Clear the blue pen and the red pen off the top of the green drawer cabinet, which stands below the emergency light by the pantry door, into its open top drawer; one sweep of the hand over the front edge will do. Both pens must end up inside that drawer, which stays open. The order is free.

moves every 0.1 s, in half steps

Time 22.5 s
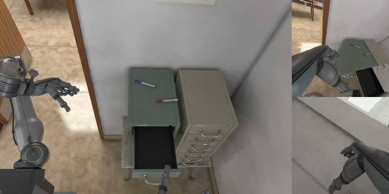C553 R542668296552483584581478445114t518487647i525624648m505625649r485625645l467623622e487768250 L432687383573564477500467406114t518513647i525376648m505376649r485375645l467377622e353689427

R497498497 L497498495t504501500i500501500m500501500r500501500l500501500
Lt515502500i501498499m500513501r500507501l499509505
Li501512503l496512506
Lt515501499i501514503m500511500r500506500l497512505
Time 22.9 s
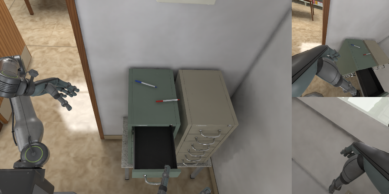C553 R541668296552483584581478445114t518487647i525624648m505625649r485625645l467623622e487768250 L432687383573564477500467406114t530514647i526377649m505386650r485380645l465384626e353689426

L499496498t514501498i500514503m500505499r500504500l497512505
Lt512501498i500510501r500504499l497505502
Lt510501499i499509501r500504500
Lt509500498i499508500l499501500
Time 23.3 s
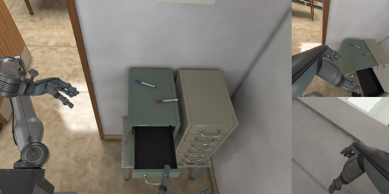C553 R541668296552483584581478445114t518487647i525624648m505625649r485625645l467623622e487768250 L432687383573564477500467406103t546515645i526396652m505390649r485386645l461395631e353689427

Lt511500498i500506500r500501500
Lt512500497i500504499l501502501
Lt512500497i500505499l501505501
Lt513499496i500505499
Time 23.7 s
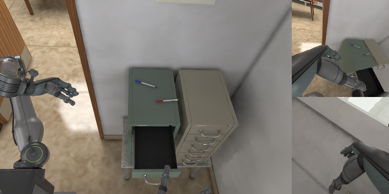C553 R541668296552483584581478445114t518487647i525624648m505625649r485625645l467623622e487768250 L432687383573564477500467406100t559515642i525402651m505390649r485387645l462398631e353689427

Lt511499496i500506499
Lt512499496i500505499l501503500
Lt511499496i500505499l501503500
Lt511499496i500504499l501503500
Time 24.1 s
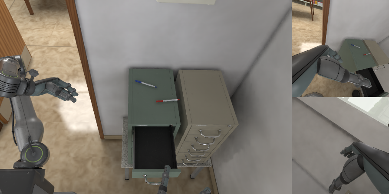C553 R541668296552483584581478445114t518487647i525624648m505625649r485625645l467623622e487768250 L432687383573564477500467406096t574514636i525409650m505390649r485387645l463404632e353689427

Lt512498494l502504500
L497498495t513498493l502504500
L496496493t512498493l501504500
Lt510498494l501504500
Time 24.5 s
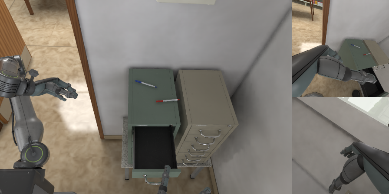C553 R542668296552483584581478445114t518487647i525624648m505625649r485625645l467623622e487768250 L432687383573564477500467406092t589511629i525412649m505390649r485387645l465408632e353689426

Lt510498494
Lt510498494l501503499
Lt510497493
Lt510496492l501502499
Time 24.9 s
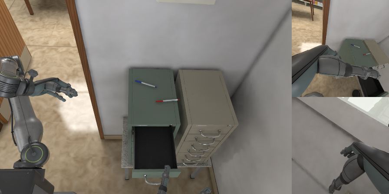C553 R542668296552483584581478445114t518487647i525624648m505625649r485625645l467623622e487768250 L432687383573564477500467406089t603508620i525412649m505390649r485387645l466413631e352688426

Lt510497492l501504499
L497496495t508498493l501504499
R497494497 L497494495t508497493
R499488498e500492502 L497488495t509496491l501502500e507492504
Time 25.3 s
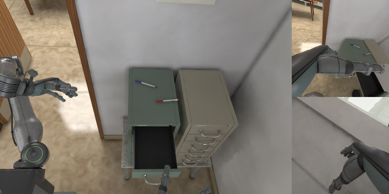C553 R541667296552483584581478445114t518487647i525624648m505625649r485625645l467623622e487768250 L432686382573564477500467406085t615504610i525412649m505390649r485387645l467417630e351688425

R499480498e500482502 L497480497t509496490e511484507
R499470498e498474501 L497468497t509496490e513474507
R497460497e498464501 L497460497t508496491e513464507
R497450497e500454502 L497448495t507496491e507452504
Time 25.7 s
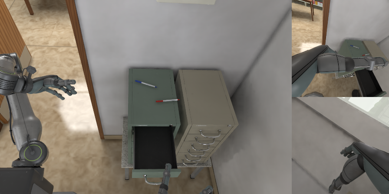C553 R542663296552483584581478445114t518487647i525624648m505625649r485625645l467623622e487764250 L432682383573564477500467406080t626499598i525412649m505390649r485387645l468418630e351684425

R497440497e500444500 L497440495t508495489e502444500
R497432497e502434499 L497432495t508495489e492436492
R497432497e502436499 L499432496t507495489e493438494
R497434497e502438499 L499434496t506494489l499500500e495438495
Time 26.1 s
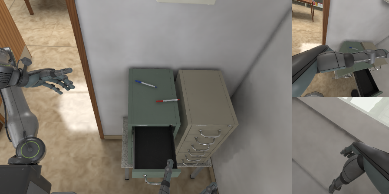C553 R542654296552483584581478445114t518487647i525624648m505625649r485625645l467623622e488754250 L432673383573564477500467406075t634494585i525412649m505390649r485387645l469417630e349675423

R497438497e500442500 L499438496t506494488l501500500e504444501
R497440497e500444500 L497440497l503499499e507446504
R497444497e498448501 L497444497e513448507
R497444497e498446501 L497442497e511446507
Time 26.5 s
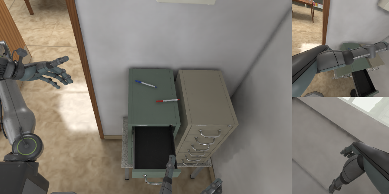C553 R542643296552483584581478445114t518487647i525624648m505625649r485625645l467623622e488744250 L432663383573564477500467406069t640488574i525412649m505390649r485387645l468417630e348666423

R497444497e497448503 L497444495e514448510
R497442497e498444501 L497440495e511444507
R497438497e500442502 L497438495e509444504
R497440497e500444502 L499440498e511444507
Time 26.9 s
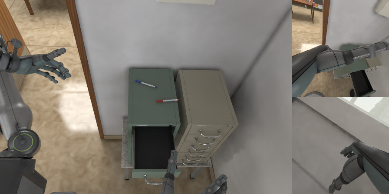C553 R542634296552483584581478445114t518487647i525624648m505625649r485625645l467623622e488736250 L432654382573564477500467406068t640488574i525412649m505390649r485387645l468416630e348657423

R497442497e500446502 L499442498e511446507
R499444496e500448502 L499444498e511448507
R499444496e500448502 L497444495e509448506
R497440495e500444500 L497440495e505444503
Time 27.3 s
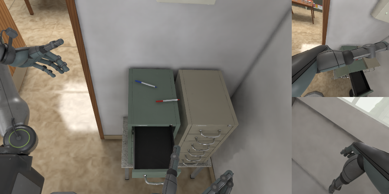C553 R542626296552483584581478445114t518487647i525624648m505625649r485625645l467623622e488727250 L432645383573564477500467406068t640488574i525412649m505390649r485387645l468416630e348648423

R497442497e498444501 L497440495e509444506
R495442497e497446503 L497442495e512446509
R497442497e497446503 L497442497e513446507
R497442497e498446501 L497442497e513448507
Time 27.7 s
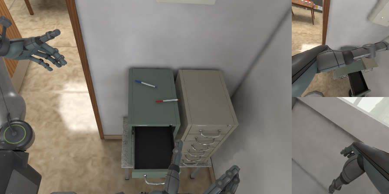C553 R542617296552483584581478445114t518487647i525624648m505625649r485625645l467623622e488718250 L432636383573564477500467406068t640488574i525412649m505390649r485387645l468416630e348639423

R499442498e500444502 L497440497e509446504
R497444497e498446501 L497442495e511446507
R497442497e498446501 L497442495e513446507
R497440497e500444502 L497440495e509444504
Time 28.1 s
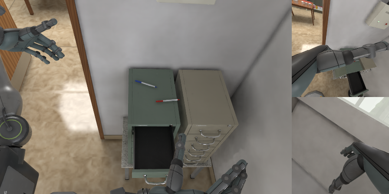C553 R542608296552483584581478445114t518487647i525624648m505625649r485625645l467623622e488709250 L432627383573564477500467406068t640488574i525412649m505390649r485387645l468416630e348630423

R497440497e500444502 L497440495e511444507
R497440497e500444502 L499440496e511444507
R497442495e498444501 L497442495e513446507
R497442495e500444502 L497440495e511446507
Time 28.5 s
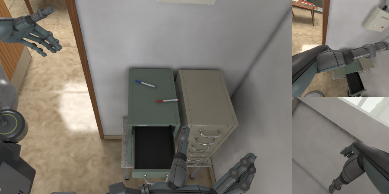C553 R542599296552483584581478445114t518487647i525624648m505625649r485625645l467623622e488700250 L432618383573564477500467406068t640488574i525412649m505390649r485387645l468416630e348621423

R497440495e500444502 L497440497e511444507
R497440497e500444502 L497440497e513446507
R497444497e497448503 L497444497e516448510
R497450497e495454505 L497450495e525452516
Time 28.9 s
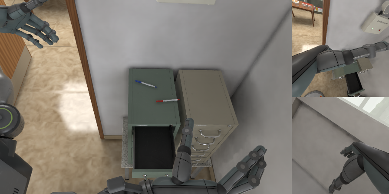C553 R542590296552483584581478445114t518487647i525624648m505625649r485625645l467623622e488691250 L432609383573564477500467406068t640488574i525412649m505390649r485387645l468416630e348612423

R497458497e492462506 L497458495e532460522
R497468497e493472504 L499468496e528470519
R497480495e495482503 L499478496e521482514
hold
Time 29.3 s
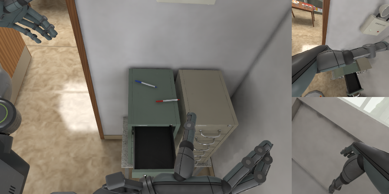C553 R542586296552483584581478445114t518487647i525624648m505625649r485625645l467623622e487686250 L432605383573564477500467406069t640488573i525412649m505390649r485387645l468416630e351606425

R497492495
hold
hold
hold
hold
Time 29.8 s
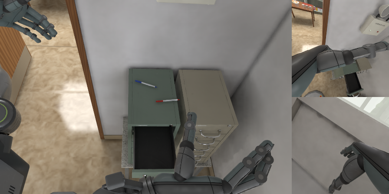C553 R542585296552483584581478445114t518487647i525624648m505625649r485625645l467623622e487685250 L432604382573564477500467406068t640488573i525412649m505390649r485387645l468416630e351606425

L526508494489494501500
L557520494476488504500
L595538492459480506500
L621552493447474507500
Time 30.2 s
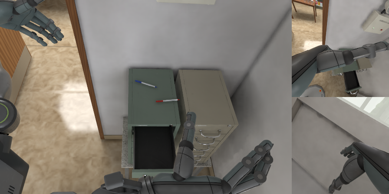C553 R541585296552483584581478445114t518487647i525624648m505625649r485625645l467623622e487685250 L437606382573563475504460408069t640488573i525412649m505390649r485387645l468416630e356604426

L633564494440468508500
L635572494439466506500
L629574497439464504500
L622574497440462502500
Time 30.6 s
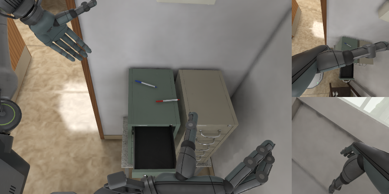C553 R542585296552483584581478445114t518487647i525624648m505625649r485625645l467623622e487685250 L461618381576556467522431431069t640488573i525412649m505390649r485387645l468416630e373604431

L617570500440462500500
L611568503443462498500
L602564503445464497500
L596560505447468497500
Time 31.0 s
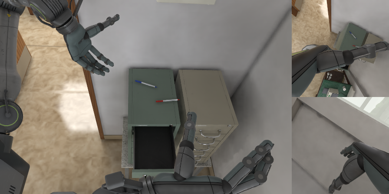C553 R542585296552483584581478445114t518487647i525624648m505625649r485625645l467623622e487685250 L480629382582546467533413462069t640488573i525412649m505390649r485387645l468416630e382607434

L579550507455472497500
L560538509463478499500
L544528507469482499500
L533524506473486500500e548574532
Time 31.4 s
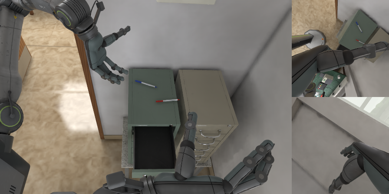C553 R542585296552483584581478445114t518487647i525624648m505625649r485625645l467623622e487685250 L491636383587539468536408485069t640488573i525412649m505390649r485387645l468416630e385608434

L533524506474486498500e566602543
L535526507473486500500
L537528509473486500500
L543536509465482502500
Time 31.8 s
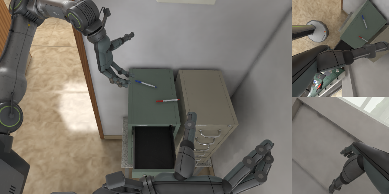C553 R542585296552483584581478445114t518487647i525624648m505625649r485625645l467623622e487685250 L498640385589533470536407504069t640488573i525412649m505390649r485387645l468416630e393621440

L552548513454476501500
L561560519440472502500
L569574529427466505500
L573586539416462506500
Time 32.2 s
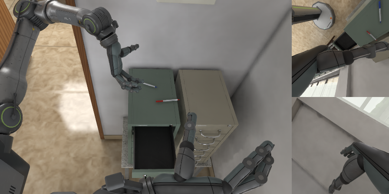C553 R541585295552483584581478445114t518487647i525624648m505625649r485625645l467623622e487685250 L508649387593526474535413536069t640488573i525412649m505390649r485387645l468416630e394627441

L572592542408460506500
L565594545404458505500
L557590545403456503500l504500500
L549586543403456501500
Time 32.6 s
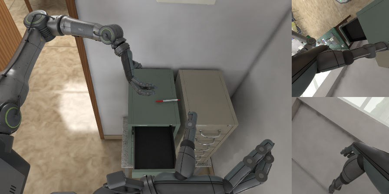C553 R542585296552483584581478445114t518487647i525624648m505625649r485625645l467623622e487685250 L521663395597518484524446580069t640488573i525412649m505390649r485387645l468416630e395645445

L543584542403454499500
L539582541404454497500
L537580540404452495500
L536578540404450495500
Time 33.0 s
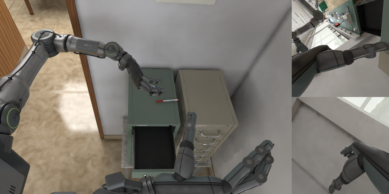C553 R542585296552483584581478445114t518487647i525624648m505625649r485625645l467623622e487685250 L528676402599513500501495600069t640488573i525412649m505390649r485387645l468416630e394670445

L532576537406448495500
L529574534408446496500
L526570529410446496500
L527568525414446499500
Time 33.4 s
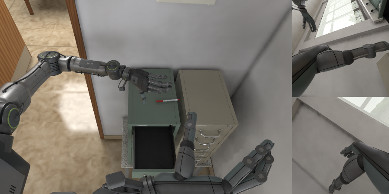C553 R542585296552483584581478445114t518487647i525624648m505625649r485625645l467623622e488685250 L534689409596517521473544586069t640488573i525412649m505390649r485387645l468416630e393696438

L528566521416446500500
L528566519413444501500
L531568518413442503500
L533566516412442507500
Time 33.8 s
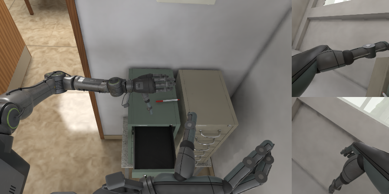C553 R542585296552483584581478445114t518487647i525624648m505625649r485625645l467623622e487685250 L538700414587533537453576545069t640488573i525412649m505390649r485387645l468416630e397718425

L535566515411442509500
L540568514411440509500
L543570517413438509500
L547570518415438512500
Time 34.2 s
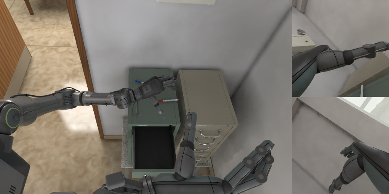C553 R542585296552483584581478445114t518487647i525624648m505625649r485625645l467623622e487685250 L544713418572556541443581488069t640488573i525412649m505390649r485387645l468416630e410732410

L549570520417434512500
L548568522419432513500
L542562521424432514500
L537554517433434514500
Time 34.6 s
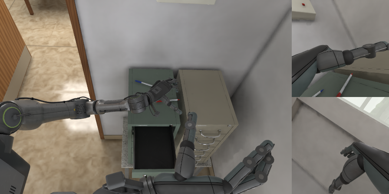C553 R542585296552483584581478445114t518487647i525624648m505625649r485625645l467623622e487685250 L550725421556576533450563441069t640488573i525412649m505390649r485387645l468416630e430734399

L526540511446442511500
L517526506459454508500
L508512502476468506500
hold
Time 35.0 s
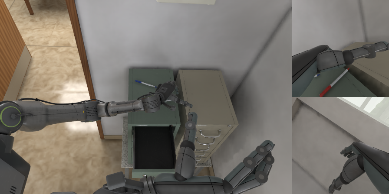C553 R542585296552483584581478445114t518487647i525624648m505625649r485625645l467623622e487685251 L554733423542588523471537412069t640488573i525412649m505390649r485387645l468416630e443729393

hold
hold
L499496498500500500500
hold
hold
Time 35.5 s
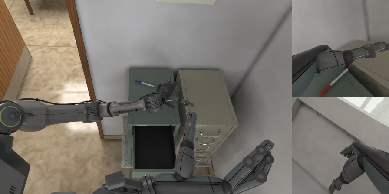C553 R542585296552483584581478445114t518487647i525624648m505625649r485625645l467623622e487685250 L554733423540589523474535410069t640488573i525412649m505390649r485387645l468416630e445729393

L500512500497498503500
L501532502494496509500
L503546503493496511500
L501548502
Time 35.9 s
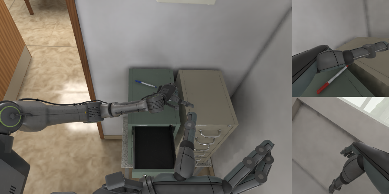C553 R542585296552483584581478445114t518487647i525624648m505625649r485625645l467623622e487685250 L555738424536591521474531409069t640488573i525412649m505390649r485387645l468416630e446728392

L493536488
L481518467
L466506438498500501500
L454504412i499503499
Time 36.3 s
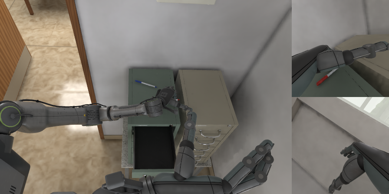C553 R542585296552483584581478445114t518487647i525624648m505625649r485625645l467623622e487685250 L553741420536591521474531409070t640488573i526409650m505389649r485387645l468416630e445731389

L443504397i498505499m500502501
L439504390496502501500i498508499m499504501
L435504389495502503500i498509499m499505501
L430504390493502502500i500510499m499506500
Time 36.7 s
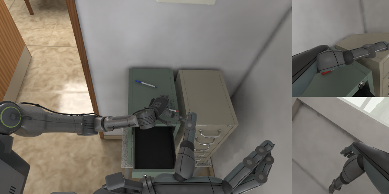C553 R542585296552483584581478445114t518487647i525624648m505625649r485625645l467623622e487685250 L544741404536591520473531409069t640488573i524412649m505390650r485387645l468416630e441740379

L428504390m500507499
L428506390493502504500i502505500
L431506388i502502501m500504499
L433506389493500504500i502498501m500500499
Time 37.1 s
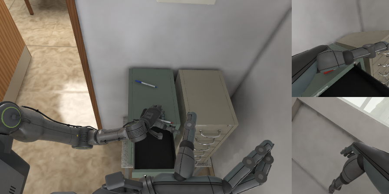C553 R542585296552483584581478445114t518487647i525624648m505625649r485625645l467623622e487685251 L534741387536592518472529408066t640488573i526414649m505393649r485387645l468416630e436748365

L443506387i500496500m500498500
L459506391i498496499m500496501
L474490407496500501500i496496498m500497501
L486466431496498499500i497500499m499500502r500502500
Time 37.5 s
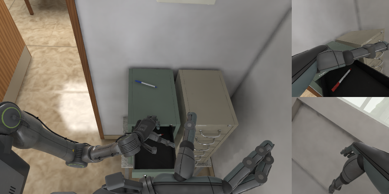C553 R542585296552483584581478445114t518487647i525624648m505625649r485625645l467623622e487685251 L527741371535592517472527408072t640488573i525409649m505386649r485385645l468416630e433753345

L490444481499498494500i500502500m499505502r500503500
L487432534503496488500m500503500r500501500
L484438583505494487500
L480452613505492489500r500499500
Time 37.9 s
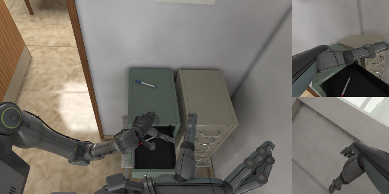C553 R542585295552483584581478445114t518487647i525624648m505625649r485625645l467623622e487685251 L525732372539590518475529408069t640488573i525411649m505391650r485388645l468416630e435751347

L481468627504490491500
L480478633503490495500
L481486633505490497500
L480490633504490499500
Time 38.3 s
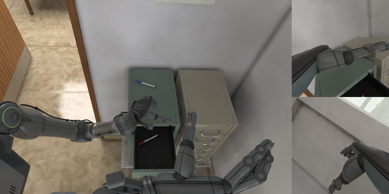C553 R542585296552483584581478445114t518487647i525624648m505625649r485625645l467623622e487685251 L523728396542588523482532407069t640488573i525411649m505391649r485387645l468416630e433747373

L481494633504490499500
L479496635504490501500
L479500635504490501500
L479500635501490502500
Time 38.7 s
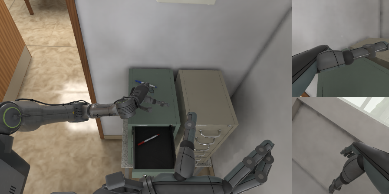C553 R542585296552483584581478445114t518487647i525624648m505625649r485625645l467623622e487685250 L520728418540588526487534407069t640488573i525411649m505391649r485387645l468416630e425738397

L481504633501490502500
L481504633501490502500
L481508633501490502500
L481510633501490502500
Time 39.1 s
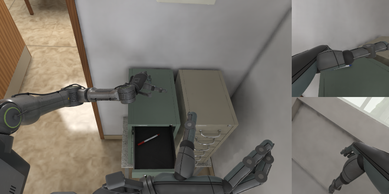C553 R542585296552483584581478445114t518487647i525624648m505625649r485625645l467623622e487685250 L518730437537588528490534406069t640488573i525411649m505391649r485387645l468416630e417726414

L483512619501492502500
L486512598499494504500
L490508564
L494504533
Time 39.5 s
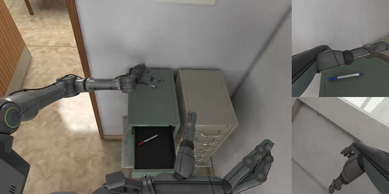C553 R542585296552483584581478445114t518487647i525624648m505625649r485625645l467623622e487685250 L516732455534589529493533406069t640488573i525411649m505391649r485387645l468416630e412717423

hold
hold
hold
hold
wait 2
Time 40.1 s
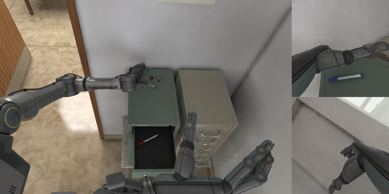C553 R542585296552483584581478445114t518487647i525624648m505625649r485625645l467623622e487685250 L515733456534589529493533406069t640488573i525411649m505391649r485387645l468416630e411717424

L500518498497500505500
L502540499492498508500
L502552499492498508500
L501550494
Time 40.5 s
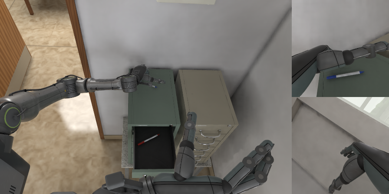C553 R542585296552483584581478445114t518487647i525624648m505625649r485625645l467623622e487685250 L516736456532591527493531405069t640488573i525411649m505391649r485387645l468416630e413718422

L502532474
L504514450
L512506417498498500500i500501500
L518504393i500505500m500504500
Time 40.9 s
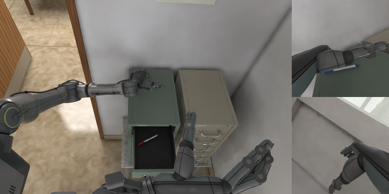C553 R541585296552483584581478445114t518487647i525624648m505625649r485625645l467623622e487685250 L517741451530591527493530405071t640488573i525409649m505388649r485387645l468416630e415724417

L522504376496498501500i500507500m500506500
L524504368i500509500m500509500
L525504364494500501500i500511499m499510500
L525506364i500511498
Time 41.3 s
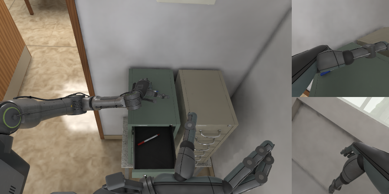C553 R542585295552483584581478445114t518487647i525624648m505625649r485625645l467623622e487685250 L520741432530591527494530405068t640488573i525412650m505392649r485387645l468416630e423734403

L523506364m499506500
L523508364i499504498m499503500
L524508362493500502500i498500499m500501500
L526508362i498494500m501499500
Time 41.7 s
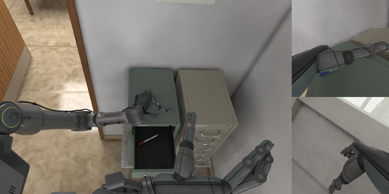C553 R541585296552483584581478445114t518487647i525624648m505625649r485625645l467623622e487685250 L524741411531591526494529405066t640488573i525415648m504391649r485387645l468416630e432742383

L524506362i498492501m501499501
L523506364i499493501m501500501
L523504364i501499501m501504501
L523504366i503504501m500509500
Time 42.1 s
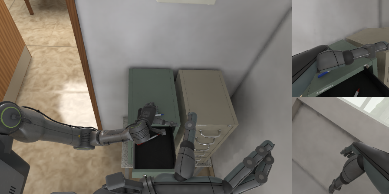C553 R542585296552483584581478445114t518487647i525624648m505625649r485625645l467623622e487685251 L528741390530592526494529404074t640488573i523405649m506386649r485386644l468416630e439747361

L520504369i504508501m499513500r499502501
L514502378i504510500m498514499r499503501
L509496397494500501500i501513498m497514499r500501500
L503488420i499508498m497512499
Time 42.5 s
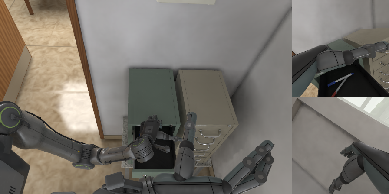C553 R541585296552483584581478445114t518487647i525624648m505625649r485625645l467623622e487685251 L531741371530592525494528404065t640488573i528416650m505393649r485388645l468416630e443748340

L501474447495500497500i497499499m497509500r501499499
L498458467498500493500i498493500m501494501
L497462481m502490501r500499500
Li500496500m502490500
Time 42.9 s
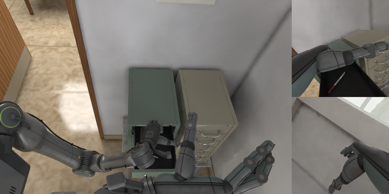C553 R542585296552483584581478445114t518487647i525624648m505625649r485625645l467623622e487685251 L532736364532592524495527404065t640488573i525413649m504396649r485387644l468416630e445747333

L497490495500500498500m501495500
hold
hold
hold
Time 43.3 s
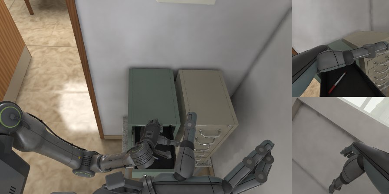C553 R542585296552483584581478445114t518487647i525624648m505625649r485625645l467623622e487685251 L532735364532592524495527404068t640488573i525412649m505391649r485386645l468416630e445746333

L495476497502500499500t491507518i499476501m500495500r500499500l501483500
L491452494503500495500t463517547i500472501m500492500r500496500l499468496
L483420487504500493500t429522564i500472500m500489500r500492500l499468494
L472400481504500491500t397517554i500487499m500489500r500492500l500480494
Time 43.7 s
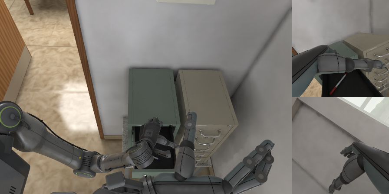C553 R542585296552483584581478445114t518487647i525624648m505625649r485625645l467623622e487685251 L531730364534591525496528404103t606504619i525384650m504383649r485382645l466387627e446745332

L457388473504500491500t412508528i500493499r500492500l500490495
L446390468507500489500i500496499
L446408470t481500500l501497499
L453430474503500495500l501501501
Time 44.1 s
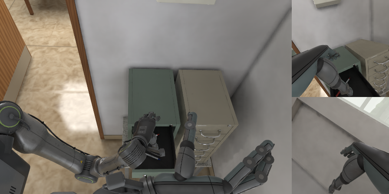C553 R542585296552483584581478445114t518487647i525624648m505625649r485625645l467623622e487685251 L524713359539588527497531405114t518512647i525376648m504376649r485375645l466377622e450742324

L469458482503500497500l501500500
Ll500499500
hold
hold
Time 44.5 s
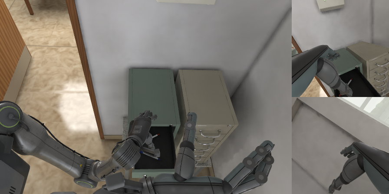C553 R542585296552483584581478445114t518487647i525624648m505625649r485625645l467623622e487685251 L521708358541587528497532405114t518513647i525376649m504376649r485375645l467377623e451741320

hold
hold
hold
hold
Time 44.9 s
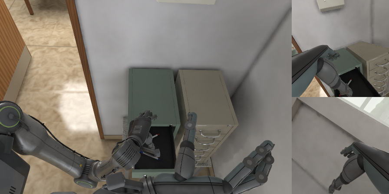C553 R542585296552483584581478445114t518487647i525624648m505625649r485625645l467623622e487685251 L521708358540587528497532405114t518513647i525376649m504376649r485375645l467379623e451741320

hold
hold
hold
hold
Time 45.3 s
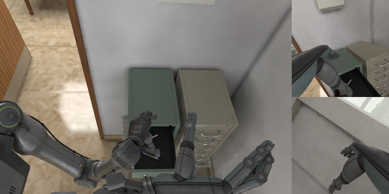C553 R542585296552483584581478445114t518487647i525624648m505625649r485625645l467623622e487685251 L521708358540587528497532405114t518513647i525376649m504376649r485375645l467379623e451741320

done
